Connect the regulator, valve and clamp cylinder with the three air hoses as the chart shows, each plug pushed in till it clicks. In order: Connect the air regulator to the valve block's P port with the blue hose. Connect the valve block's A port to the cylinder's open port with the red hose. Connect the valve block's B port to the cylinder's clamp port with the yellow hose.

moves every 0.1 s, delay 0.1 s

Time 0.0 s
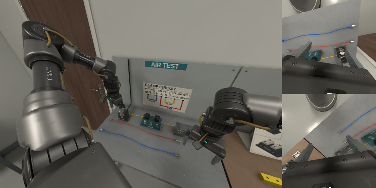C533 R564615304500600500428500569110e601528258 L457612369500600500427500569110e414507342 E544532

hold
B496500506
B486500521
B474499539
L493499496 B465498552
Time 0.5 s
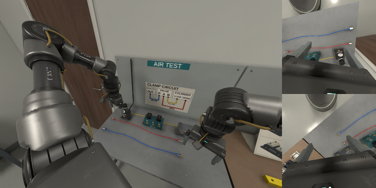C533 R564616303499600500428500569110e600527256 L456613369499600500427500569110e414507343 E544532

R491496496 B463498555
B466498549
B476499535
L509500502 B488500517
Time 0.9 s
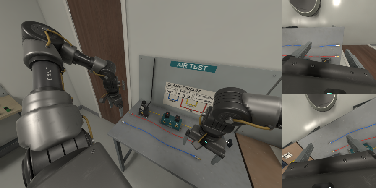C533 R565615304501600500427500569110e606528259 L458613369501600500427501569110e419507345 E544532

L511500504 B505500511
R509503503 B522500523
R503502504 B538501543
L498503504 B549502558
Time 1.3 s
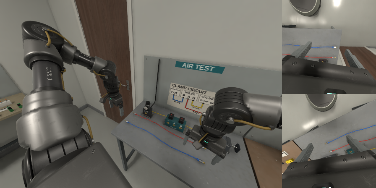C533 R564615304500600501428499569110e599528257 L457612370500600501427500569110e413507343 E544532

L496503504 B554503564
R498501503 B555503564
B551503557
B540502544
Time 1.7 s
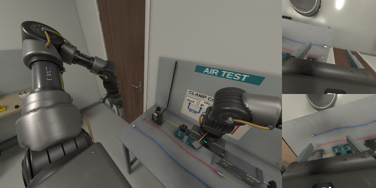C533 R564616304500600500427500569110e600527253 L457613369500600500427500569110e414507340 E544532

B526501529
L499498497
R498497495 L498498496
hold
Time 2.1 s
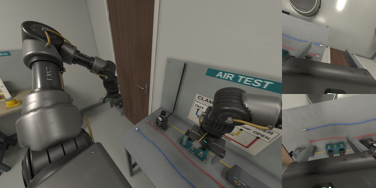C533 R564616304500600499427500569110e600528257 L457613369500600499427500569110e413507340 E544532

hold
R502501501
hold
hold
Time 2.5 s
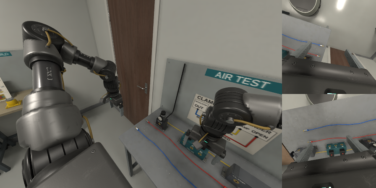C533 R564615304500600500428500569110e601528259 L457612369500600500427500569110e413507342 E544532

hold
hold
hold
hold
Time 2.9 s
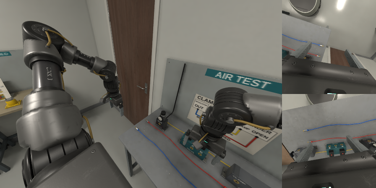C533 R564615304500600500428500569110e601528259 L457612369500600500427500569110e414507342 E544532

R501497501e500497500 L501497501e500497500
R500490501e500489500 L500490501e500489500
R500481500e500481500 L500481500e500481500
R500476498e500477500 L500476498e500477499
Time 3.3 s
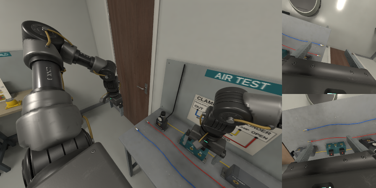C533 R564615304500600500427500569110e601528258 L457612369500600500427500569110e413508341 E544532

R500475498e500477500 L500475498e500477499
R500481499e500480501 L500480499e500480501
R500490500 L500489501e500488502
R500497501 L500497501
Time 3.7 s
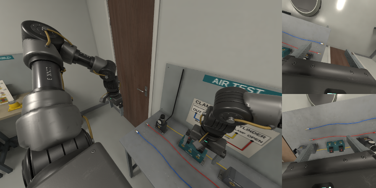C533 R564615304500600500428500569110e601528259 L457612369500600500427500569110e413508342 E544532

hold
hold
hold
hold
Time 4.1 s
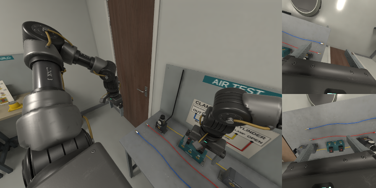C533 R564616304500600500427500569110e601528258 L457613369500600500427500569110e413507342 E544532

E490504
E465515
E431530
E400543
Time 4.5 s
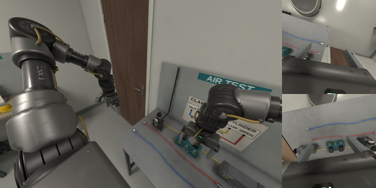C535 R558615309500600500423500563110e598527266 L447612366500600500423500563110e405506336 E539534

E383551
E384551
E404542
E438527
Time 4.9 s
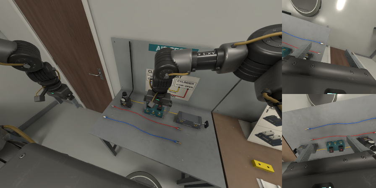C547 R514610329500600500402500521110e569522309 L388607329500600500402500521110e365501283 E512546

hold
hold
hold
hold
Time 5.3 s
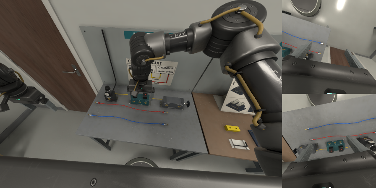C550 R498608331500600500400500505110e556521320 L374606311500600500400500505110e359500262 E503550

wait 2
R502503500500509500500e499495498 L501502498502502500494
R505507499501520500494e500492497 L501504495504505499482
R508511498502532500500e504500500 L502507491506509498500
R510513498502540500489 L502509489509512497483
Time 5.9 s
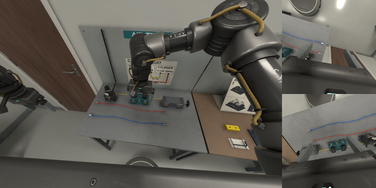C551 R499610330500600500402500519110e555519319 L374606310501600503400500508096e357501259 E503550

R511516497502544500500e507513505 L503510488510513496500
R513518498502546500495e505508503 L504511488510514496487
R514520499502548500500 L504512488510514496500
R515520500503548500494 L504512488509514495486
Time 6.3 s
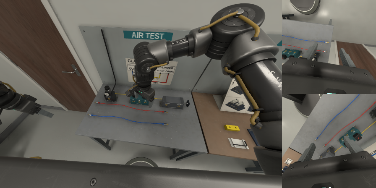C550 R503616330501600503430499572094e558523321 L375610305507599515404503527067e350509246 E503550

R514520499503548500500e507516505 L505511488509514494500
R514519498503547500495e503507502 L505511489509513494490
R515519498504548500500e503509502 L504512492507514495500
R514519497504548500495 L504514496504514496496
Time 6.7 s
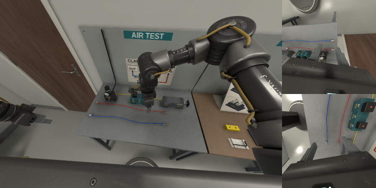C551 R509625329504600505493495600083e561529323 L377616300519595526411505546044e347513234 E503550

R514520497504548501500e504516503 L506516504501514499500
R514522498504548501495e501510502 L507520511498515502500
R514521499504548501500e501512502 L508523517496515504500
R513520500505547500494 L507524520494515506500
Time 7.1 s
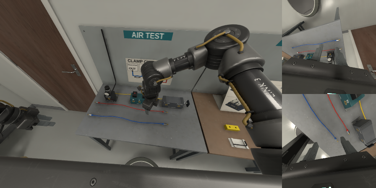C550 R515633328508599507559490580073e562534324 L379622302527594523424506564040e345520237 E503550

R513518499505544500500 L507524519495514507500
R512516498504539500500 L506522517496512507503
R511513497504534500495 L505519514496510506500e502592523
R509511498503529500500e501507501 L505516511497508505500e507563524
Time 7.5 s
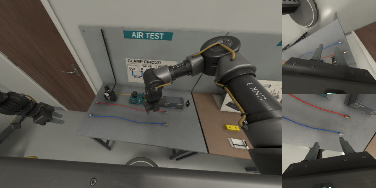C551 R520641328512599507595487529067e564542325 L382632309522597512438505578040e341548249 E503550

R507510499503525500500e497499500 L506513513498508505500e509530528
R507510499503523500500e498501500 L506512512498508505503e508512527
R508511499504527500495e502509501 L506514513498509506497e509506531
R511515499505536500500e505516501 L506519517497511507500e511504535
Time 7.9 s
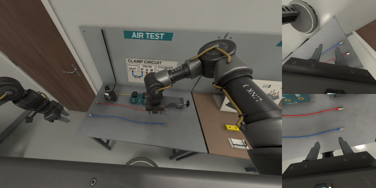C550 R524646327514599507599486490062e564544325 L384639314517598505447505585043e344565259 E503550

R513519498506542500495 L506521520497513508500e515504541
R514521499506546500500 L507523522497515509500e518506542
R514521498506547499494e504518500 L507524522498515510500e521507542
R514520498507547499500e500512500 L508525521499515510500e522506539
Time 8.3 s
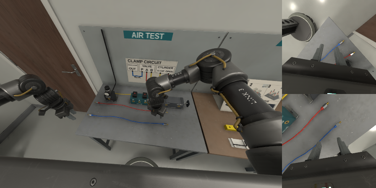C550 R529653327518598505577489437052e567552325 L387647322507600499464504593037e349567275 E503550

R513519498507544499495e502514499 L508525521499515509503e523505537
R513520497507540498500e505519499 L509525521499515509500e525505536
R514521497505534498496e506521498 L509524522500515510497e526503535
R514520498503526498500 L509525522501515510500e527501533
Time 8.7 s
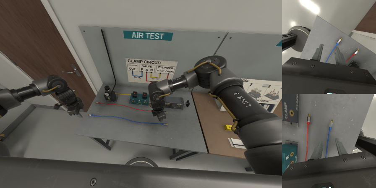C550 R534662326522598502523497403041e568558325 L390658332493600496485502599040e359570291 E503550

R513518499502520498496 L509525522501514509497e528501531
R510515498501514498500 L509523520501513509500e528502528
R508511497500509498500 L507518516502511507500e524502522
R505507498500505499500 L505512511502508505500e516504513
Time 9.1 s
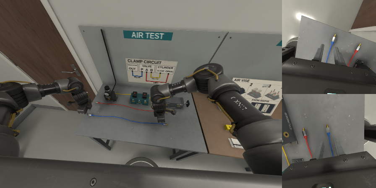C551 R539669325525597498492500400033e570565324 L393668340479598500505501600033e370570304 E503550

R503505498500503499500 L503506506501505503500
L501503502
R500500500500500500503
L500500499
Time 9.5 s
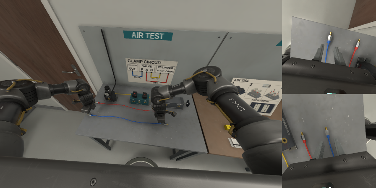C550 R541672325526596496486500401033e570568324 L395672344474597503513500599033e375572308 E503550

R500500500
R501500500500500500496
hold
hold
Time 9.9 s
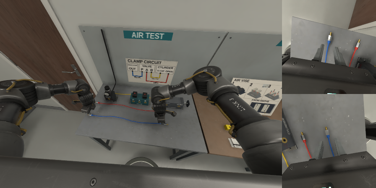C550 R541672325526597496487500401036e570568324 L395672344474597503513500599033e375572308 E503550

hold
R504509500 L496508500500500500503
R508519499501500500496 L491518501500500500496
R513528499501499500500 L487528502
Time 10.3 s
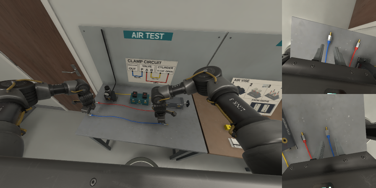C550 R541673325526597496487500401032e570568324 L394673344474597503513500599034e375572308 E503550

R515531500 L486531503
R512527501 L489527502
R507519500 L495519501
R504511499 L498511501
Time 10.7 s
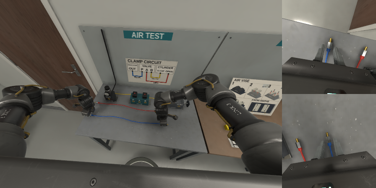C551 R547685325526597497488500401028e573577321 L389685345474597503513501599029e377579307 E503550

R503506499 L499506500
R501502500 L499502500
hold
L500500500
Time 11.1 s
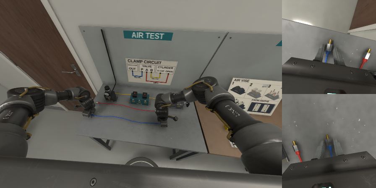C550 R548688325526597497488500401028e573579321 L389688345474597503513500599029e378581307 E503550

R500500500500500500472 L500500500500499500471
hold
L500499500500500500500
hold
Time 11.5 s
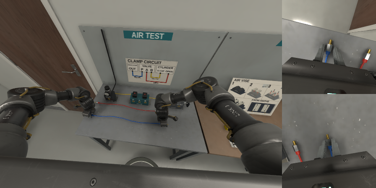C550 R548688325526597497488500401016e573579321 L388688345474597503512500599025e378581307 E503550

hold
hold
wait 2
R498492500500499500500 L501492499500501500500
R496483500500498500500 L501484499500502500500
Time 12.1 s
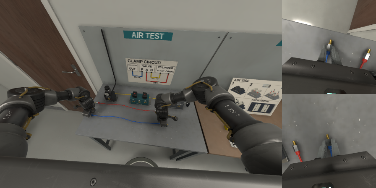C551 R548688325526597497488500401016e573579321 L388688345474597503513500599016e378581307 E503550

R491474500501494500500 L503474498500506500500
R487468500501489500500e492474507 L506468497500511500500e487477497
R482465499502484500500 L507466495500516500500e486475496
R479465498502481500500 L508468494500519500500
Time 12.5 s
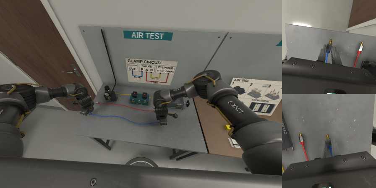C551 R544677325526597502500502400016e572572323 L390677344475597507524500597018e373575306 E503550

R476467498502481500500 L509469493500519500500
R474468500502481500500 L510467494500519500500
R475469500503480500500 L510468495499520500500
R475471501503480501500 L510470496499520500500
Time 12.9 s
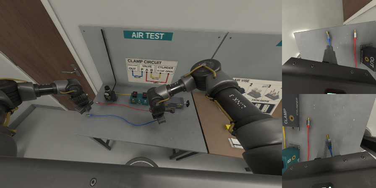C550 R534663325524596512527505404016e565561325 L394663342478596514551499586000e368566303 E503550

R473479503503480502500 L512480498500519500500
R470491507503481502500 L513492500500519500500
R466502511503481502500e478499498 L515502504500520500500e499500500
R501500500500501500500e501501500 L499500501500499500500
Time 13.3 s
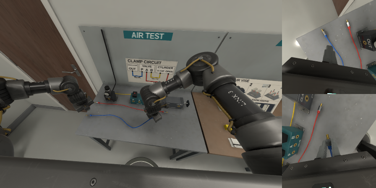C550 R521656327517596522553510416016e558554325 L399656342482596519573500568000e365561301 E503550

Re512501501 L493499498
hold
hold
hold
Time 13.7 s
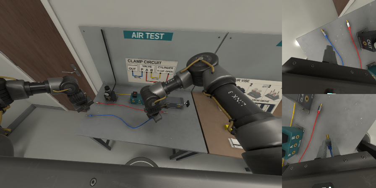C551 R523656326518596521550510414016e558554325 L398656341481596519570500571000e365561301 E503550

hold
L498502501500497500514
L498503501500493500509
L498505501500488500500
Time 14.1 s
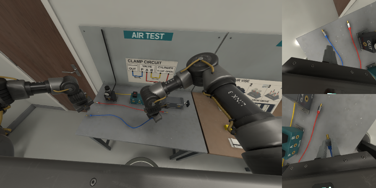C551 R524656326518596521550510414016e559554325 L398657341481596518568500573000e366561301 E503550

L497506501500484500514
L496507502500481500500
L495508503500480500520
L494508503499480500500e510500510
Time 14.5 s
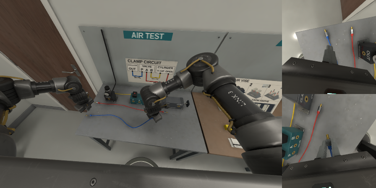C550 R523656326518596521550510414016e558554325 L396660342477597513548499587000e367563303 E503550

L494508502500480500518e510497510
L494509502500481500500e509501508
L495511502500481500505e508506506
L495516502500482500500
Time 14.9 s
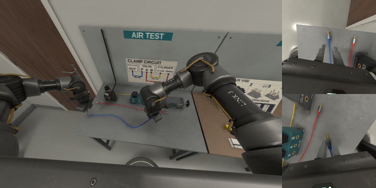C550 R524656326518596521550510414016e558554325 L393663343475597506522500598030e371564307 E503550

R500500500 L495520502500484500500
L496519501500489500500
L498513501500493500500
L500506500
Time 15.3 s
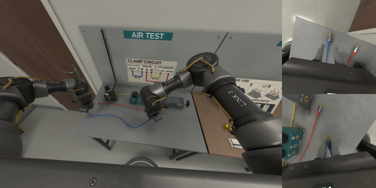C551 R524656326518596521550510414016e559554325 L392671344474597500502500600031e375569309 E503550

L501501500500499500505
hold
hold
L499500500500500500497
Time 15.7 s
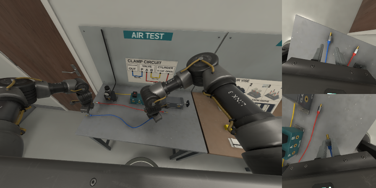C550 R524656326518596521550510414016e558554325 L392672344474597500499500600036e376570309 E503550

hold
hold
hold
hold
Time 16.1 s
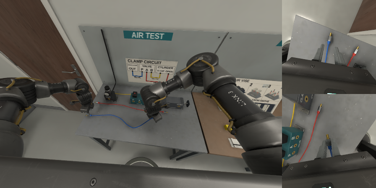C550 R524656326518596521550510414016e558554325 L392672344474597500499500600033e376570309 E503550

L497508499500501500500
L493518499500501500496
L488528499
L486531501
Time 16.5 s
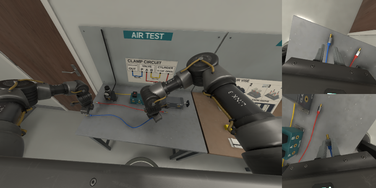C550 R524656326518596521550510414016e558554325 L390677344474597500500501600029e376572309 E503550

L489527500
L494520500
L498512500
L499507499
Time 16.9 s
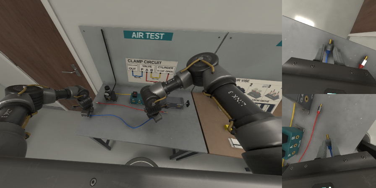C551 R524656326518596521550510414016e559554325 L386687344474597499500501600029e377578308 E503550

hold
hold
L500500500500501500472
hold
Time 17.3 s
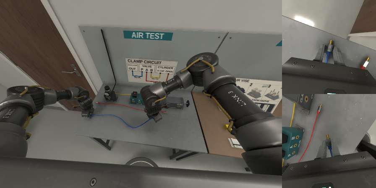C550 R524656326518596521550510414016e558554325 L386689344474597500500500600029e378580308 E503550

hold
hold
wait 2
R499500500e496495500 L501492500
R498500500500499500500e494493500 L502484499500502500500
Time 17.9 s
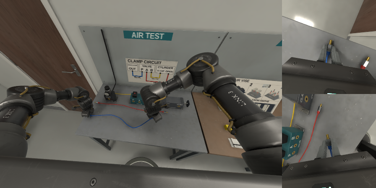C550 R524656326518596521550510414016e558554325 L386689344474597500501500600016e378580308 E503550

R494499501501496500500e493495500 L504478499501506500500
R489499501501494501500e494498500 L507476498500510500500
R485499502501492501500e492499500 L510477499500515500500
R483500503502490502500e491499499 L512480498500518500500e494483500
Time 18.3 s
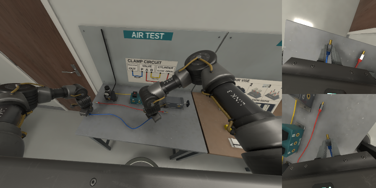C550 R521655326516596523554510416016e556552325 L387680343474597503509500600016e374574307 E503550

R482500503502489502500 L513482498500519500500
R481500502502489502500 L514482499500519500500
R481500502502490502500 L513483498499519500500
R480499502502490502500 L512482498499519500500
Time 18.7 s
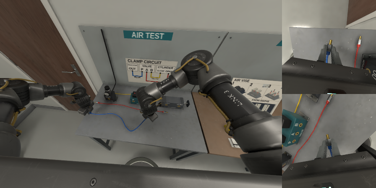C551 R514655327510596527566514426016e552552324 L392672343476597510535500594016e372568306 E503550

R480500502502490502500 L512482499500519500500
R481501502502489502500 L512483499500520500500
R481502503502489502500 L513486500500520500500
R481504504502489502500 L514490501500519500500
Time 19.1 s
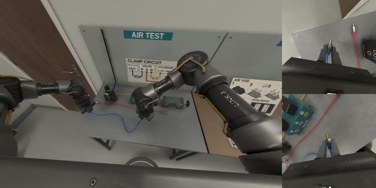C550 R505656328504595531576517437016e548553324 L397665342479597516560500580016e370563305 E503550

R481507507501490503500 L515498503500519500500
R481510509501490503500e500512499 L516504505500519499500
R481512510501490503500e501515499 L516507505500519499500
R480513510502489503500e503519499 L515506505500519500500
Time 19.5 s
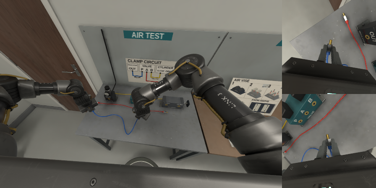C550 R497659331496595532584521449016e547556324 L404663344484597521580500560016e369562305 E503550

R480512511502489502500e503523498 L515506505500520500500
R480511511501490502500 L515507505500520500500
R480511510501490503500 L515507505500519499500
R479512510501489503500 L515507506500519499500
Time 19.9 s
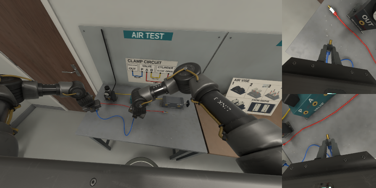C550 R489664335488594533590524463016e547564323 L410666346491597524594500535016e371564306 E503550

R480512510501489503500e498514497 L515507506500519500500e505501505
R482512511501490503500e501519497 L515507506501518500500e507501505
R486512514501492503500e502516497 L513508510501516500500
R491512518501493502500 L510510514500513500500
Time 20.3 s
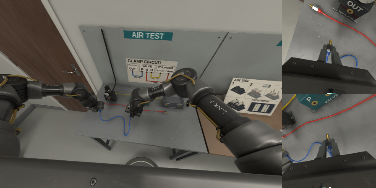C550 R480669340480593531594528478016e546570322 L416670349498597526600500507016e373565308 E503550

R496513523500495502500 L508511521500510500500
R500513527500496501500e501513497 L506512526500507499500
R503511529500497501500e504517496 L505512528500505499500
R504510526e500513496 L504510526500504500500
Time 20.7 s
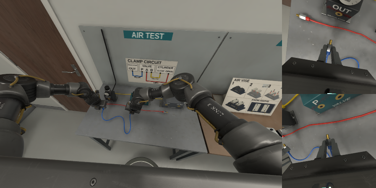C550 R478674349475592530594530486016e546575320 L420674357502597526600500492016e378568312 E503550

R504507519501499501500 L503507520
R502504511 L502504512
L501501505501501500500
hold
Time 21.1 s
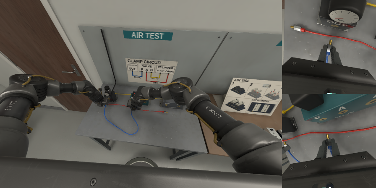C551 R479678357474592529594531488016e545579319 L420678365503597526599500488016e384570315 E503550

L499500499500500500500
R500500500
hold
R500500501 L501500501
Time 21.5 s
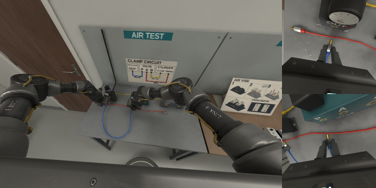C550 R479678358474592530594531488016e545579319 L421678366504597526599500488016e384571315 E503550

R500499507 L501499505
R500499513 L501499509
R501500517 L501499513
R502500517e495508497 L502500515
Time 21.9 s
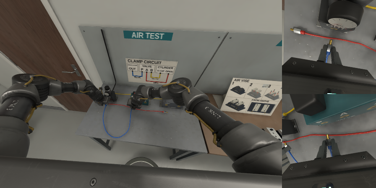C550 R479678361474592530594531488016e544579319 L421678368504597526599500488016e385571316 E503550

R503500515e497508497 L503500514
R503500511500500500500 L503500511
R501499509 L502500509
R501499507 L501500508
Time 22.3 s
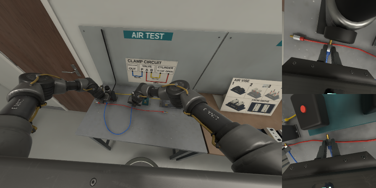C551 R480678367474592529594531488016e542581317 L422678373504597526599500488016e389571318 E503550

R501500507 L501500507
R501500508 L501500507
L501500506
R501500508 L500500505
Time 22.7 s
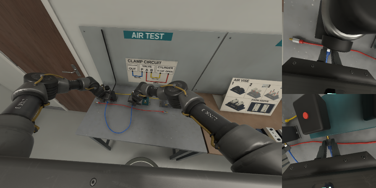C550 R480678369474592528595530488016e540582318 L422678377504597526599500487016e392572320 E503550

hold
hold
R500500504
R500500499
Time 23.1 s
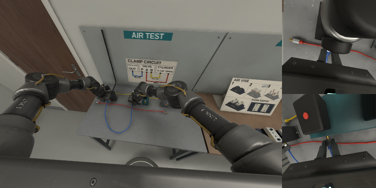C550 R480678369474592528595530488016e540582318 L422678377504597525599500487016e392572320 E503550

R500499497
R500499496
hold
R499500500
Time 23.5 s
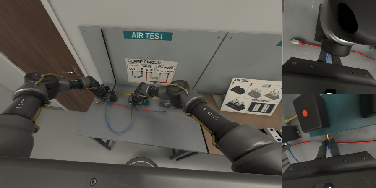C550 R480678367474592529594531488016e542581317 L422678377503597526599500487016e392572319 E503550

R500500504
R500500506
R501500507
R500500507
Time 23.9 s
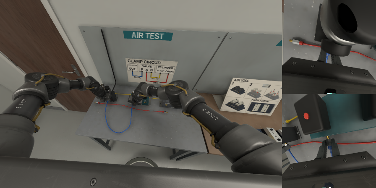C550 R480678369474592529594530488016e541582317 L422678377503597526599500487016e392572320 E503550

R500500508
hold
hold
hold
R499500504 L500500503
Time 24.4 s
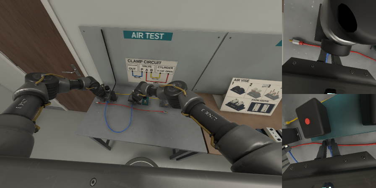C550 R480678370474592529595530488016e540582317 L422678377503597526599500488016e392572320 E503550

R499500507 L500500506
R500500510 L501500509
R500501512 L501500511
R499501514 L501500513
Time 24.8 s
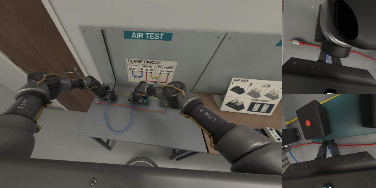C550 R480678372474592528595530488016e538582317 L422678379503597525599500487016e393573321 E503550

R499501514 L501500514
R498500512
R499500512 L501500510
hold
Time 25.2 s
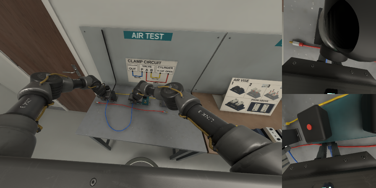C550 R480678374474593527595530488016e536583317 L422678380503597524599500487016e395573323 E503550

hold
R499501507 L501500506
R498501502 L500500502
R497501500 L499500499
R498500498 L499500497
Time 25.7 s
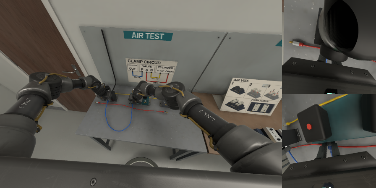C550 R481678372474592529595530488016e538582317 L422678379503597525599500488016e394573321 E503550

hold
hold
R498500499 L500500498
hold
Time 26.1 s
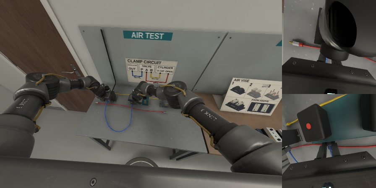C551 R480678371474592529594531488016e539582316 L422678378503596526599500488016e393572319 E503550

R498500498500499500500 L499500497
L499500497
R500499499500500500500 L500499499500500500500 B500500500
hold
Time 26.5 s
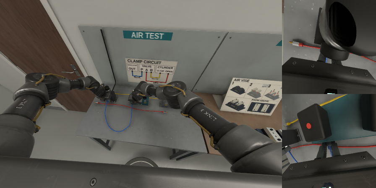C551 R480678371474592530595530488016e539582316 L422678378503596526599500488016e392572319 E503550

hold
hold
R500499499 L500499499
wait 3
R500499499500500500514 L500499499500500500515
hold
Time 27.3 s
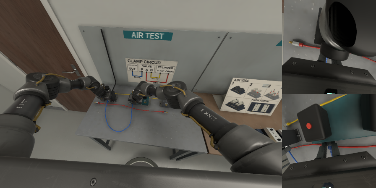C551 R480678371474592529595530488016e539582316 L422678378503596526599500488016e393572319 E503550

hold
R501500500
hold
R500495498500500499500 L500495498500499500500
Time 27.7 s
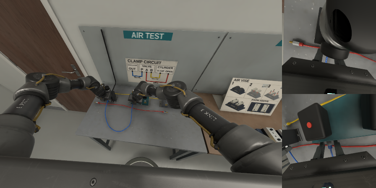C550 R480678372474592530595530488030e539582317 L422678378503596526599500488031e393572320 E503550

R498486494499501497500 L498487493500498500500
R499475490499504494500 L497475489500496500500
R501466486499506492505 L497465486500494500500
R507467485499509492500 L496466488500490500500
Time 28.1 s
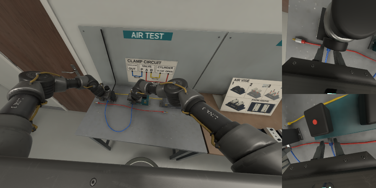C551 R480673369479593529595526486030e539578317 L422673375503596526600500491031e389569318 E503550

R515479488498513494504 L494478493499487499500
R523490492498517496500 L493490498499484499500
R527497495499518497500 L493497502499483499504
R529500495499519498500 L492501502500482499500
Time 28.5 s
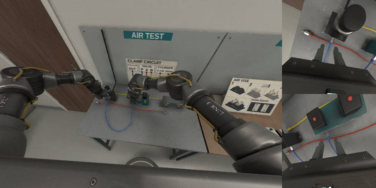C550 R485663365492595530593518468034e541570321 L419663373499596526600499508031e384563317 E503550

R529501493499519498503 L491500501500482498500
R529501493499519498500 L490500500501482498500
R528501493499519498505 L491500501501482499500
R529501495498519498500 L491501502501482499500
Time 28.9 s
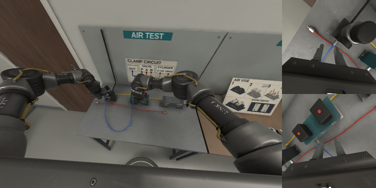C551 R497663362503595530582515444036e547572321 L415663373495597526594496534035e384565316 E503550

R529502495498519498500 L491501502500482499500
R529503494498519499500e510499502 L490501501500482499500
R528502493499519499504e509493503 L491500501501482499500
R529500493499519499500e510493503 L491500500501482499500
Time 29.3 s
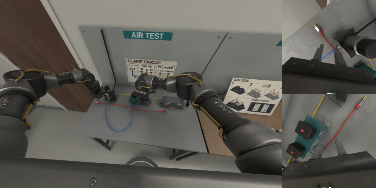C551 R509664359513596525563512423039e552573322 L411663374490597524582494557035e384566316 E503550

R527498493498519499500e508491503 L491500501501482499504
R527499493498519499500e507492503 L491501501501482499500
R528501494498519499503e510493502 L492501501501482499500
R528502494498518499500e511494502 L491501501501482500500
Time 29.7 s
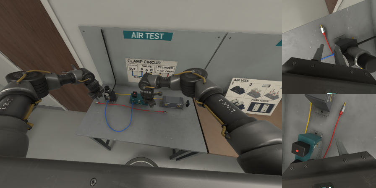C550 R521663357520596519539510409043e556569323 L408664374485596522563492577039e385568317 E503550

R529502494498518499500e511493502 L491501501502481500500
R529504494498519499500e512494501 L491505500502482500500
R529506494498519500504e511496502 L491508501502482499500
R528511493498518500500e514503500 L491513502501483499500
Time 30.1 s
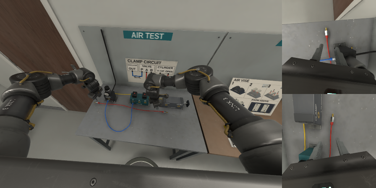C550 R533665355525596510513507401046e561566324 L404665374480596520541490591039e387570317 E503550

R526516494498517500500 L491516503501483500500
R520516495498514500500 L493515502501487500500
R513511497499509500500 L496509501501492500500
R506505498500505500500 L498504500501496500500
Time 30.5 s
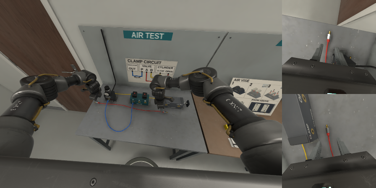C551 R543670352527596501489504401050e566569323 L400671375477596516519488598039e390574318 E503550

hold
hold
L500499500500500500500
R500500501500500500503 L500499500500500500495
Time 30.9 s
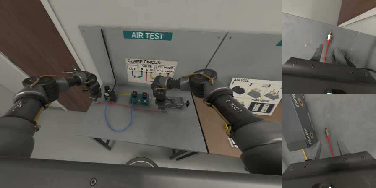C550 R545672352527596500485504401050e567571323 L400672375476596516515487598039e391575318 E503550

R503505500499500500500 L495503501
R506512499499500500497 L487509501499500500490
R510522498498500500500 L484519502497500501500
R514531498497500501500 L485531505494500501500
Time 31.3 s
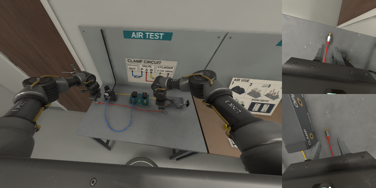C550 R546674352527596499485503401053e567572323 L397673376476596515515488598029e391576318 E503550

R514532499497500501500 L492534506494501501500
R512526499 L497527504
R506516498 L501516502499500501500
R502509498 L499509499
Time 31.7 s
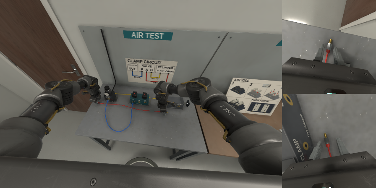C551 R551686351526596495484499401047e566581320 L393685377475597509516495599029e404585320 E503550

R499503499 L499503500
hold
R500500500 L501501500
R501500500500500500460 L501501500500500500471
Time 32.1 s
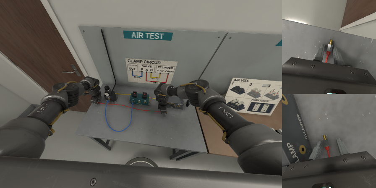C550 R552688351526596496485500401047e566583320 L393688378475596508515495599029e409588321 E503550

R501500500500500500460
R500500500500500500460
R499500499500500500460
hold
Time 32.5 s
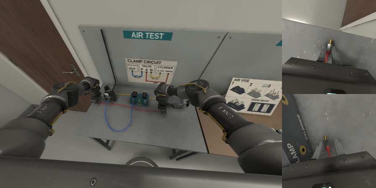C550 R552688351526596496485500401026e566583320 L393688378475596508515495599017e408588321 E503550

hold
hold
hold
R500493499 L500493498
R499487495 L500486494
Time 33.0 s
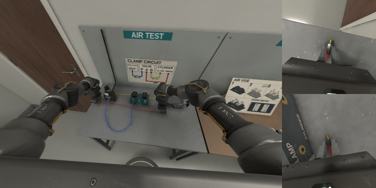C550 R552688351526596496485500401016e566583320 L393688378475596508515495599016e408588321 E503550

R498484483500499500500 L498483482499501500500e462480493
R496485469500498500500e521486503 L496484468e452480486
R495487460500498500500 L495488454499501499500e447484478
R495491454499497500500 L495490447499501499500
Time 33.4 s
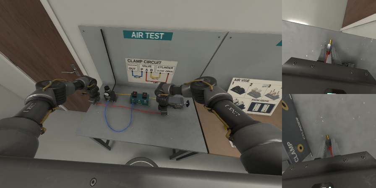C551 R551683344526596497486500401016e572578321 L392682370474596508516496599016e394581317 E503550

R494494451499497500500 L494493444499502500500
R493495450499497500500e505495501 L493494443498502500500
R493494450499497500500e498495502 L492495443
R494493450499497500500e494496502 L490495443498501500500
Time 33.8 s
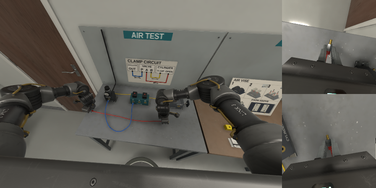C550 R548680324526597498490500400016e578576321 L390679348475596508519497598016e374577306 E503550

R493493449500497500500e487495503 L490495441
R494493449500497500500e483497503 L492496440498502500500
R495494452499496500500e479502501 L495495444498503500500
R496494457499495500500e473498502 L498493450499503500500
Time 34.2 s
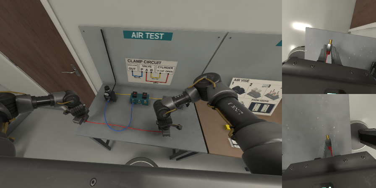C550 R545677303526597499495501400016e573575322 L387677324475597507521498598016e362574293 E503550

R499488470499492500500e476491503 L508487465499507500500
R505481483499488499500 L519482479500511500500
R510476497500484500500 L529476493500515500500e510491517
R514474505500482500500e499470506 L537472501501518500500e518482532
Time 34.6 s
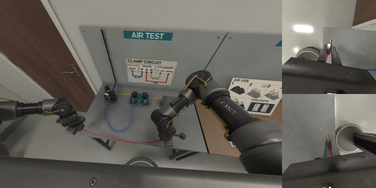C550 R545672290526597502507500400016e565572323 L390671309476597509530498595016e357572287 E503550

R515472508500481500500e498462506 L541470506501520500500e527475542
R515473509499481500500e502465504 L542472506500520500500e535470546
R514476510500480500500 L543476507500519499500e540473544
R514483512500481500500 L544483509501518499500e544479541
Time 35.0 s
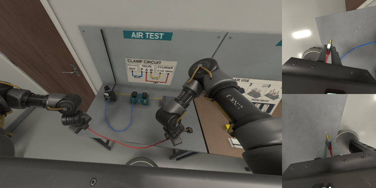C551 R551660293524597509534500406016e565558325 L406660310480597517555497583016e367563303 E503550

R515494518500482500500 L548494514501518499500e547490537
R517504522500483500500 L551504519501518499500e545501531
R518509525500483500500e547508493 L554510521501518498500e544508524
R519511525500482500500 L555512519501518498500
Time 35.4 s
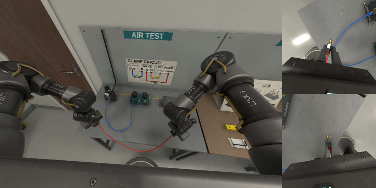C550 R557657300521597515557500418016e576553325 L425656316486596523575495566016e386558319 E503550

R518511524500482500500 L555512519501518498500
R517511524501482500500e546511485 L554511520501517497500
R516510524501482500500e548515481 L552511520502517497500
R517510524500482501500e550516476 L552511519501518497500e525518504
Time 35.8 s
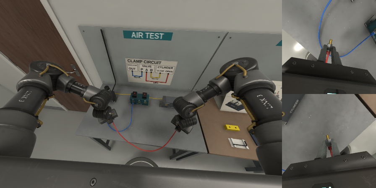C551 R564662310517597519576499435016e595558320 L448661324495596526589493545016e402563326 E503550

R518511524500482501500e547516474 L552511519501518498500e526517504
R518512525501482500500e540512475 L553511520501518497500e528512505
R518512524501482500500 L553511519501517497500e530510504
R516511524500483500500 L550511519501517497500
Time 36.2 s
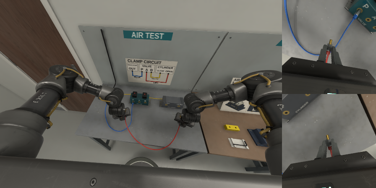C551 R572666320512597523590499457016e614564310 L470666332505596527597489520016e415569328 E503550

R514511525500484501500 L543512520500516498500
R512512526500487501500 L532512524500513498500
R510513528500490500500 L520512528500509498500
R506513529500493500500 L511512530501506499500
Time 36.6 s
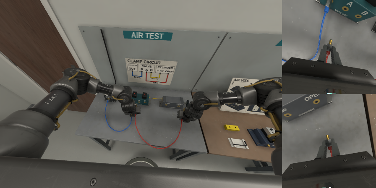C550 R578672331506597525597500478016e622565304 L488671341513596525599487498016e425574329 E503550

R503512529501495500500 L504511530501505499500
R502512526501496500500 L502510528500504499500
R501508519500497500500 L501507520500503499500
R501504511500498500500 L501505512
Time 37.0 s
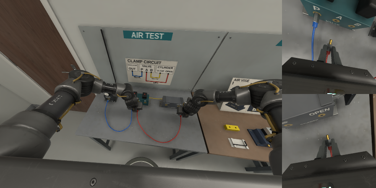C551 R580677343504597525599500486016e620568305 L492676353517596524598485490016e429576328 E503550

R501501504
hold
R499499500
hold
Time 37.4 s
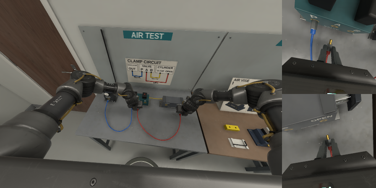C550 R581678346503597525599500488016e619569306 L492678356517595524598485489016e430577328 E503550

hold
hold
R501499507 L501500506
R502499514e494497505 L503500512
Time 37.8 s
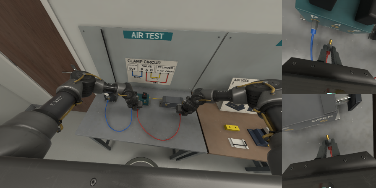C551 R581678346503597525599500488016e619569306 L492678356517595524598485489016e430577328 E503550

R501498517e493495506 L503500516
R501498517 L503500516
R501499515 L502500514
R501500512 L502499510
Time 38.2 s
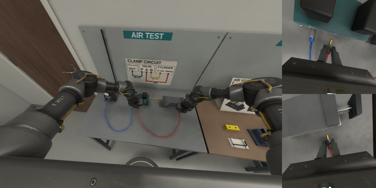C551 R581678352503597525599500488016e616568308 L493678362517596524598485489016e433577328 E503550

R501500509 L501499508
R501500507 L502499507
R501500507 L501500507
R500500507 L501501506
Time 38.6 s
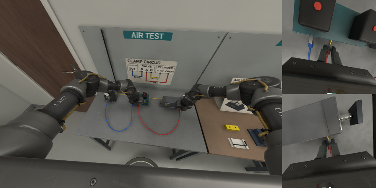C550 R582678357504597525599499488016e614569309 L494678366517596524598485489016e435577329 E503550

R500500506 L501501505
hold
hold
hold
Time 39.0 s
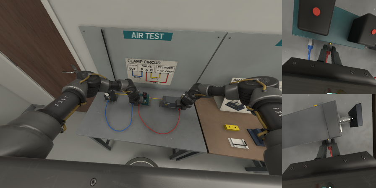C550 R582678358504597525599499487016e613569310 L494678368517596524598485489016e436577329 E503550

hold
R499500505 L500500505
R500500508 L501500508
R500500511 L501500510
R500501513 L501500511501500500500
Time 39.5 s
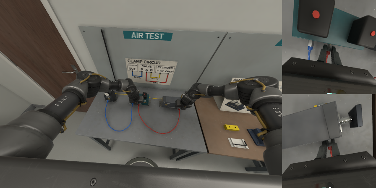C550 R582678359504597525599499488016e613569311 L494678369517596523598485489016e437577329 E503550

R501501515 L502501513
R501501515 L502501514
R501500513 L501501512
hold
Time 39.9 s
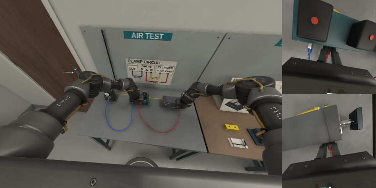C550 R583678361504597524599499488016e612570312 L494678371517596523598486488016e439578330 E503550

hold
R501500508 L501500506
R500500503 L500500502
R500500500 L500500499
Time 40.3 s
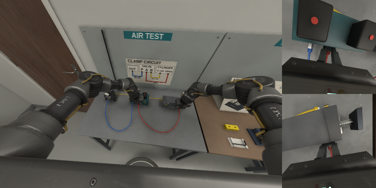C550 R582678361503597524599499488016e612569312 L494678371517596523598486488016e438578330 E503550

R499500499 L499500498
R499500499 L499500498
hold
hold
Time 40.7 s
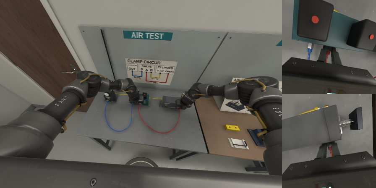C551 R582678359504597525599500488016e613569310 L494678369517595524598485488016e436577328 E503550

R499500499500499500515 L499500498500500500515
R499500499500499500514 L499500498500500500514
hold
R500499499
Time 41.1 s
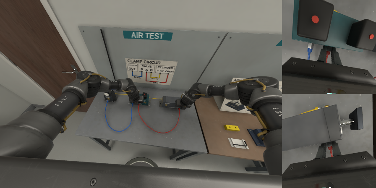C551 R582678359503597525599500488027e613569310 L494678369517595524598485488020e436577328 E503550

hold
hold
R500495498500501500500 L500495498500500501500
R499486495500502500500 L499486495500498502500e498487503
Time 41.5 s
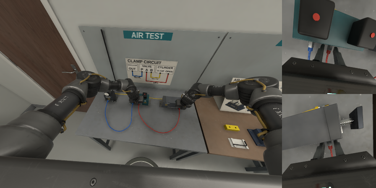C550 R582678359503597525599500488030e613569310 L494678369517595524598485488030e436577328 E503550

R498473492500504500500 L497475491500496503500e497479505
R497463488500506500500 L495465488500494504500e496474506
R496461489500509500503 L491463488500490504504e494474505
R495467492500513500500 L485468492500486503500
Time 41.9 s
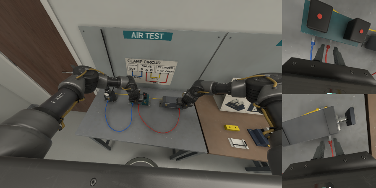C551 R581668356505597525599500483030e617562309 L493668365512596525599489493030e435570330 E503550

R495475496500516500506 L479475496500484502500
R493482498500517500500 L475480500499482502500
R492484498499517500503e489490508 L474483501499480501500
R492484497499517500500e487488509 L475484501499480501500
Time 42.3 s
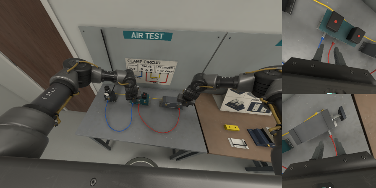C550 R579657354510596525593500463036e616556310 L485657363503596527598492516034e430563331 E503550

R493483497500518500503 L475484501499481502500
R492484497500518499500 L475483501500481502500e491487500
R492486499500518499500 L474485501500480501500e495479501
R492488501500518500500 L474489500499481501500e496477501
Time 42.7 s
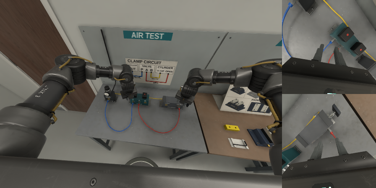C551 R576650353515597521580500440042e611552313 L474651364494596526590494543034e426559331 E503550

R493492503499517500505 L473492501499481501500e494486500
R493494506500517500500e481491509 L475494501499481501500e494489500
R494498506500518500503e479492509 L473498501499480501504e494491500
R494498507500517500500 L473498500499481501500e494494499
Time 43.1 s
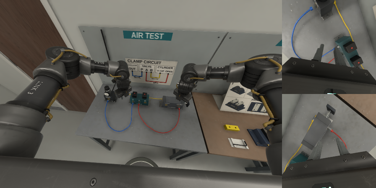C550 R573646354520597516562500422047e604550317 L463646364486596523574495567034e423551331 E503550

R493498506499517500503 L473498500499481501500e490497499
R493498507500518500500e479496507 L474497500499481501500e492493498
R494499507500518500503e479494507 L473498499499481501500e494492499
R494499507500517500500e483500506 L474498500499481501500e491496498
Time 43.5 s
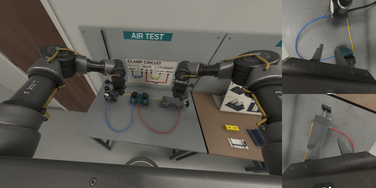C550 R570646357524597510540500408053e596549320 L452646364480597516553497585038e419549331 E503550

R494497507500517500503e483501505 L475497501499481500500e490500498
R494498507500517500500e482498505 L475498500498481500500e489498498
R494498507500517500500e481498505 L475498501499481501500e491496498
R494498506500516500500e481497504 L476498501499482501500e495496499
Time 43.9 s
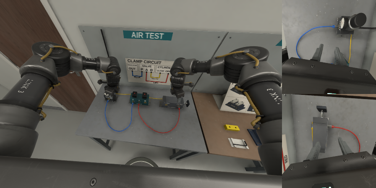C551 R568645360525597504516500401059e589547322 L441645364476597508528499596038e415547330 E503550

R496499505500513500503e485499503 L481499501499486500500e496497499
R497499504500509500500 L488499501499490500500
R499500501500505500500 L494500499500495500500
hold
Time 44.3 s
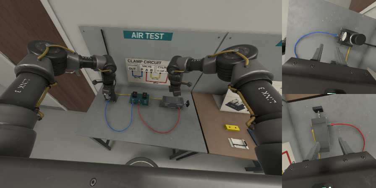C550 R566644362526597499496500400062e583547324 L434644365474597502507500600038e413546329 E503550

hold
L500499500
hold
hold
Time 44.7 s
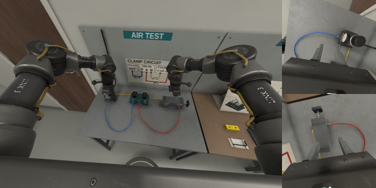C550 R566644362526597498495500400062e582547324 L433644365474597502505500600038e412546329 E503550

B501500500
R500500500 B508500498
B520500495
B534500490
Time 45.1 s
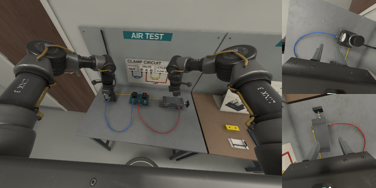C550 R566644363526597499495500400062e582547324 L433644365474597502505499600038e412546330 E503550

B545499487
B551499485
B554499486
B551499487
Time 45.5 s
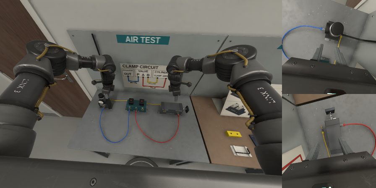C551 R566645362526597498495500400062e582547320 L433644364474597502505500600038e412546325 E503550

B542500489
B530500493
B516500495
hold
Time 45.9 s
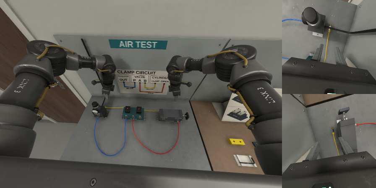C551 R566645362526597498495499400062e582547321 L433645364474597501505500600038e412546327 E503550

hold
hold
hold
hold
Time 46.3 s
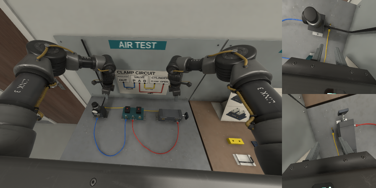C550 R566644362526597499495500400062e582547325 L433644365474597502505499600038e412546331 E503550

hold
hold
hold
R500500498 L500500498
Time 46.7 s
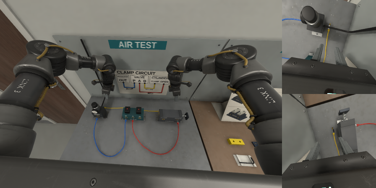C551 R566645362526597498495500400062e582547323 L433644364474597501505500600038e412546329 E503550

R500509499499500500500 L499509499
R499521500497500500500 L499521499
R499536500495500500500 L498536499
R498547499493500500500 L496546498
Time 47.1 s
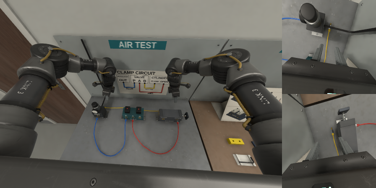C550 R566650362525597496495497400062e581550324 L433650364474597502505500600038e413549330 E503550

R499548498494499500500 L496548498
R498541499496499500500 L497542499
R500528499498500500500 L498530498
R500516499499500500500 L499517498
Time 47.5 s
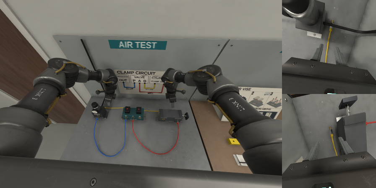C551 R565669361525596488495488401062e570566324 L431669363474597501505500600038e415562329 E503550

R501506500
L501501500500499500500
hold
L500500500
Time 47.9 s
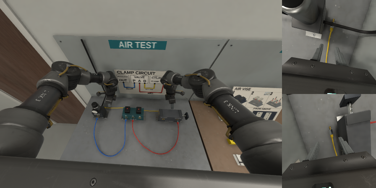C550 R565672361526596487495488401062e567571323 L431671364474597501504500600038e416566329 E503550

R501501500
R503508500501500500500
R507517499502500500500
R511527499503500500500
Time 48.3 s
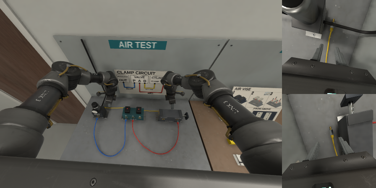C550 R566674361526596488495489401062e567572323 L431672363474597501504500600038e416566329 E503550

R514532499504500500500
R511528500e502525491
R507519500e498521492
R502511500
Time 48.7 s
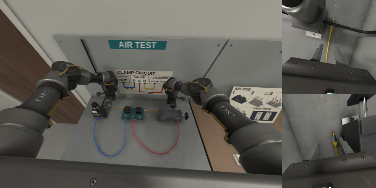C551 R571685361525596492495493400062e568581320 L431671363474597501504500600038e416566329 E503550

R501506500
R500503500
hold
hold
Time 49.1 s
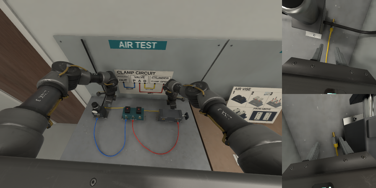C550 R572688361526596492495493400062e567585319 L431672363474597501504500600038e416566329 E503550

R500500500501500500476
hold
R500500499500500500500
R500500499
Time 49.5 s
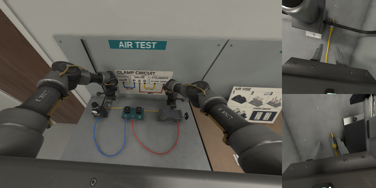C550 R571688361526596493495494400040e568584319 L431672363474597501504500600038e416566329 E503550

hold
hold
R500500500500500500480
hold
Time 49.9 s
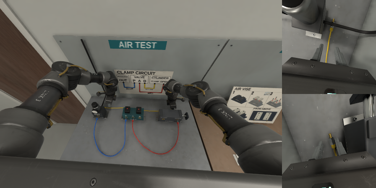C550 R571688361526596492495493400038e567585319 L431672363474597501504500600038e416566329 E503550

hold
R500501500
hold
hold
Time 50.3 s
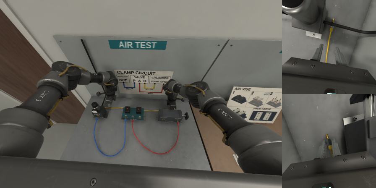C550 R571688361526596492495493400018e567585319 L431672363474597501504500600038e416566329 E503550

hold
R500499500500500500491
R500499500500500500491
R500500500500500500491
R500500500500500500492
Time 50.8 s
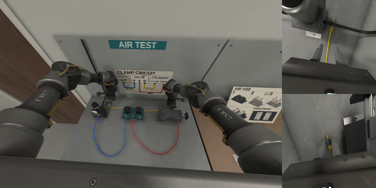C550 R571688361526596492495493400016e567585319 L431672363474597501504500600038e416566329 E503550

R500500500500500500492
R500500500500500500492
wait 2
R507498499
R515496499
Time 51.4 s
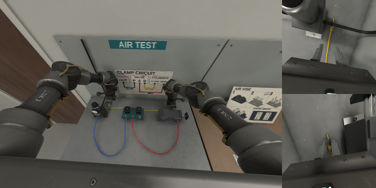C550 R571688361526596492495493400016e567585319 L431672363474597501504500600038e416566329 E503550

R526495500 L501500500
R531496500
R527498500 L501500500
R518499500
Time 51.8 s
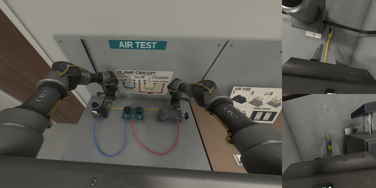C550 R581687361526596492495493400016e575583319 L431672363474597501504500600038e417566329 E503550

R508499500 L500501500
R502499500
hold
hold
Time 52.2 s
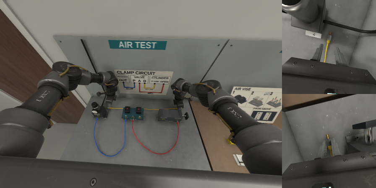C550 R585686361526596492495493400016e578582319 L431672364474597501504500600038e417566329 E503550

L496508500501501500497
L491518500501501500490
L487529499500501500500e497524494
L486533499500502500500e498529493
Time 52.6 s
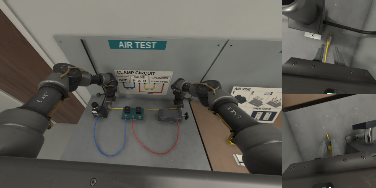C550 R585687361525596492495493400016e578582319 L429676364474597502505500600028e416569329 E503550

L488529498e498525493
L492520500
L497511500
L499506500
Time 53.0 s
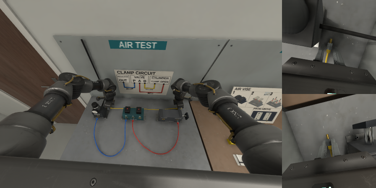C551 R586687361526596492495493400016e578583319 L425687363474597502507500600028e416579326 E503550

hold
hold
L500500499500500500472
hold
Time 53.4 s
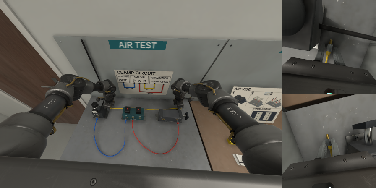C550 R585687361526596492495493400016e578583319 L424689363474597502507500600028e416580326 E503550

hold
hold
hold
hold
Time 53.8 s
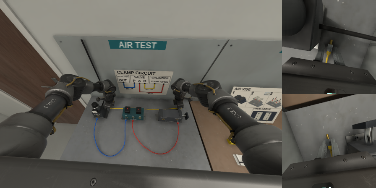C550 R585687361526596492495493400016e578583319 L424689363474597502507500600028e416580326 E503550

hold
hold
hold
hold
R499493500 L500492501
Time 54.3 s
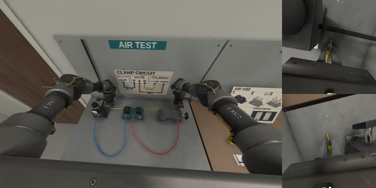C550 R585687361526596492495493400016e578583319 L424689363474597502507500600016e416580326 E503550

R499485500 L501481502
R500471499501500500500 L502466503
R501460498502499500500 L503454503
R502449499502499500500 L503446504
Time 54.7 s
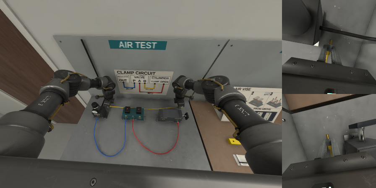C551 R585678361526596493496494400016e583577319 L425679364474597502507499600016e414575326 E503550

R503445499502499500500 L504443505e491459504
R503444499502499500500 L504443505499501500500
R503446497502498500500e522458497 L503444503
R502455489502497500500e522461494 L502454495500502500500e492461498
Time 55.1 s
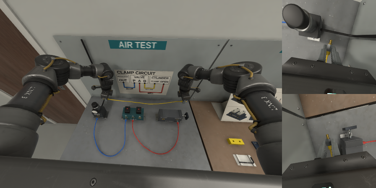C550 R586655361526597498498498400016e596560320 L427655366474597503508499600016e409558328 E503550

R501464479501495500500e522463491 L501465484500505500500e489465496
R500477464500492500500e526472487 L500479466499508500500e481476493
R499490452500489500500e528484485 L499490452500510500500e474487490
R498498446500488500500e526494485 L498498445500512500500e480486491
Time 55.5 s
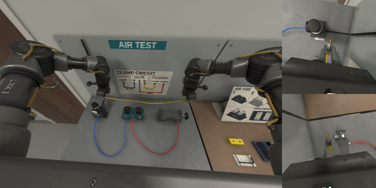C551 R586643350526597502507500400016e605545316 L427643357475597505516499599016e403545326 E503550

R496500445499488500500e521497487 L499499444499513500500e486487493
R492502449499487500500e511494493 L504502449499514500500e492494496
R489505455499485500500e500493499 L511504456500515500500e500502501
R484509465499483500500e492499505 L522508466501516499500e516508507
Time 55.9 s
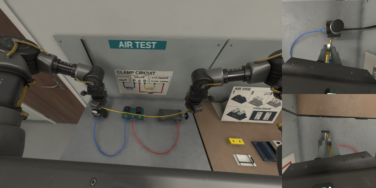C550 R584642329525596508526501403016e614542311 L428642335476597510535499594016e396540324 E503550

R481512474499482500500 L530511474501518499500
R479514480499481500500 L535514479501519499500
R477515482499480500500 L537514481502520499500
R477514482500481500500 L537515481502519498500
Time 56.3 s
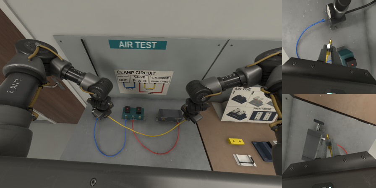C551 R576647318523596513551500414016e609544314 L441647324481596518559497581016e406544327 E503550

R477514481500481501500 L538515480502519498500
R476515484500480501500 L538516482502520498500
R476517489500480500500 L539516485502520498500
R475518494500481500500 L542517491501520497500
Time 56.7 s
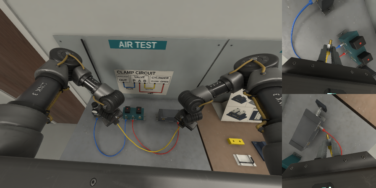C550 R566654311517597519573500432016e601552318 L457654317489596525579493561016e423553332 E503550

R475519498500481500500 L543518495501519497500
R474519499500481500500e479518505 L543519496501519497500
R474519498500480500500 L543519495501519497500
R474518497500481501500 L543518494501519497500
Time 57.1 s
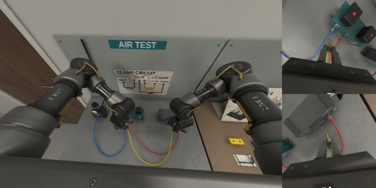C551 R555662309512597523589500455016e591561321 L475662314500596528593489536016e435564331 E503550

R475518497500481501500e492524498 L541518493501519497500
R478519500501481500500e495525497 L538519496501519497500
R482519504501483500500e501523495 L531520500500517497500
R487520510500486501500e508517493 L520521506500514497500
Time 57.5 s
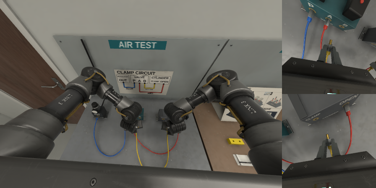C550 R546670309505596526598500481016e586570321 L491670312511595528598486510016e442573329 E503550

R493520514500490501500e513513493 L509521511500511498500
R498515513500494500500e512510494 L502516512500507499500
R500508508500496500500e508505496 L500510509500504499500
R501503504
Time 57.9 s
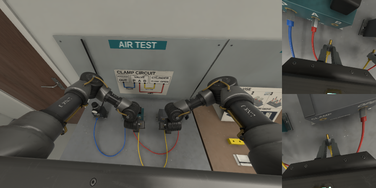C551 R543677314502597526600500494016e590576318 L496677316517595526599484496016e439579328 E503550

L499501501
hold
hold
R500499507 L501499506
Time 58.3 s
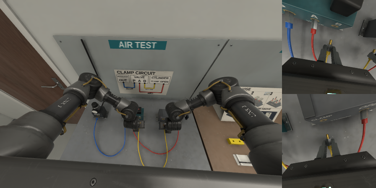C550 R543678315501596526600500495016e591577318 L495678317518595526598483495016e437580328 E503550

R500499514 L502499513
R500499518 L502499517
R500500517 L501500516
R500500514 L500500514
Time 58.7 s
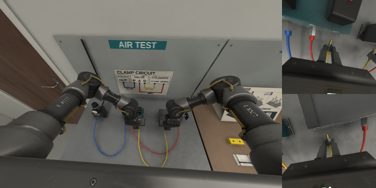C550 R543678320501596526600500495016e592576318 L496678322517595526598483495016e436578328 E503550

R501499511 L500500512
R501499509 L500500510
R500500508 L501501508
R499501507 L501501507
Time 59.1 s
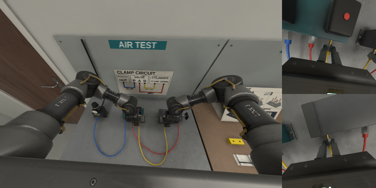C550 R544678325501597526600500495016e593574318 L496678327518595526598483495016e434578328 E503550

R499500507 L500501507
R499500506 L500500506
hold
hold
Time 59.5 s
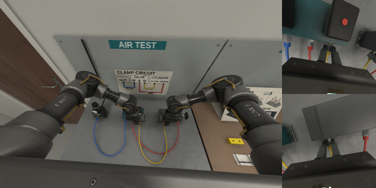C550 R543678327502597526600500495016e592574319 L496678329518595525598483495016e434578329 E503550

hold
R499500505 L500501505
R499500508 L500501508
R500500511 L500500510
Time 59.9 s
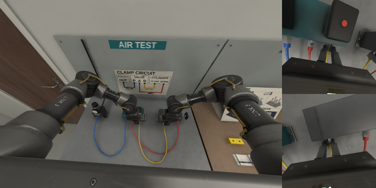C550 R543678328502597526600500495016e592574319 L496678330518595525598483495016e434578329 E503550

R500500513 L500500512
R500500515 L500500514501499500500
R499500515 L500500515
L500500512
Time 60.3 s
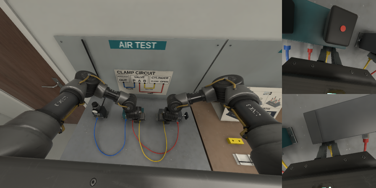C550 R544678330501597524600500495016e593574319 L496678332517596524598483495016e434577330 E503550

R499500513
hold
hold
R499500508 L500500507
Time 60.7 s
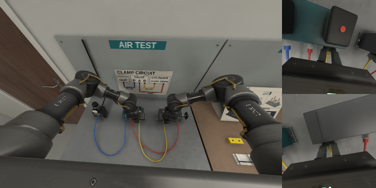C550 R544678330502597524600500495016e593574320 L496678332517596524598483495016e434577330 E503550

R498500504 L499500502
R498500501 L499501499
R499500499 L499501498
hold
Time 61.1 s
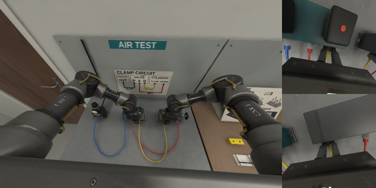C551 R543678328502597525600500495016e592574318 L496678330517595525598483495016e433577328 E503550

hold
R498500499
Re498499501 L499500498
hold
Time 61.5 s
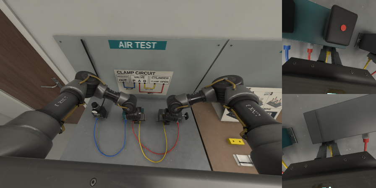C551 R543678328502596526600500495016e593574318 L496678330518595526598483495016e433578328 E503550

hold
R499499499500500500500
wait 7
R500499499500500500515 L499500497500500500515
R500499499500500500514 L499500497499500500514
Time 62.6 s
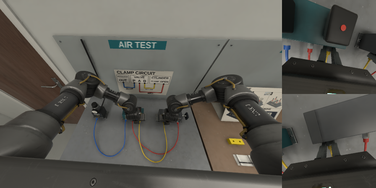C551 R543678328502596526600500495016e592574318 L496678330517595526598483495016e434578328 E503550

hold
L500500499
R500500500
R500496499 L500496499500499501500
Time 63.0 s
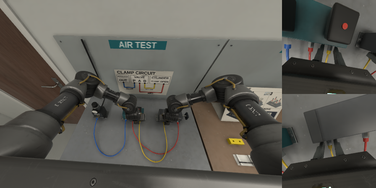C550 R544678328502596526600500495030e593574318 L496678330518595525598483495031e434578328 E503550

R499489495500501500500 L500488496
R499478491500503500500 L500477491501498503500
R500468487500504500506 L499468486500496504506
R503462484500504500500 L495462484500495504500
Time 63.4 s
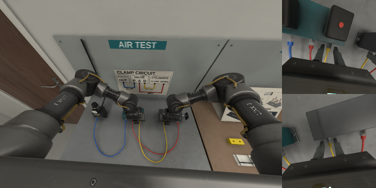C551 R543673326502596526600500493030e592571319 L496674328515595526599485497030e436575329 E503550

R508462482500503500513 L490462484500496504513
R513465482500502500500e505470502 L485465484e505469505
R517469481 L480468484
R516477484 L481476487
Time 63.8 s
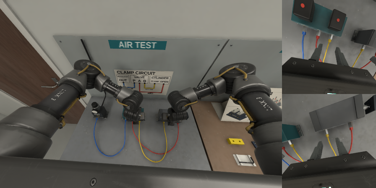C550 R546657319502596527599501489043e593560320 L492658321510596526599489502043e440563331 E503550

R511485489 L487484491
R505492494 L494492496
R502498498499500499505 L498497499500500501505
hold
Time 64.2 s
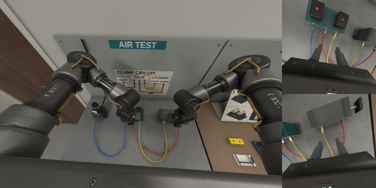C550 R551650314503596527599501488043e597553320 L487651317510596526599489502043e438556332 E503550

R500500501500500500500
hold
R500500499500500500505 L500500499500500500497
hold
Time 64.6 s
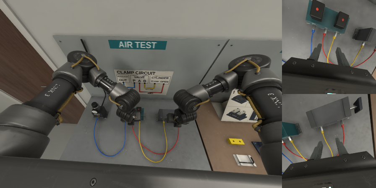C551 R551650314503596526599500488045e596553320 L487651317509596526599490502048e438556332 E503550

R500500500500500500497
hold
hold
L500500500
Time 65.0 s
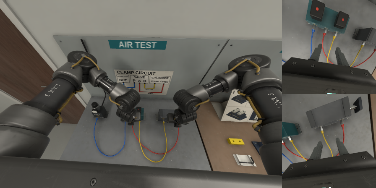C550 R551650314503597526599500488045e596553320 L487651317509596526599490502045e438556332 E503550

hold
hold
hold
hold
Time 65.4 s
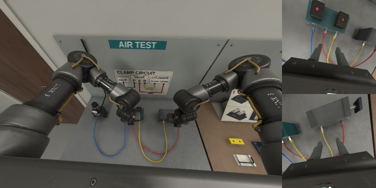C550 R551650314503597526599500488045e596553320 L487651317509596526599490502045e438556332 E503550

hold
hold
hold
hold
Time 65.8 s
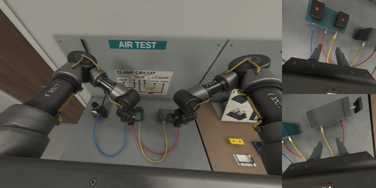C550 R551650314503597526599500488045e596553320 L487651317509596526599490502045e438556332 E503550

done
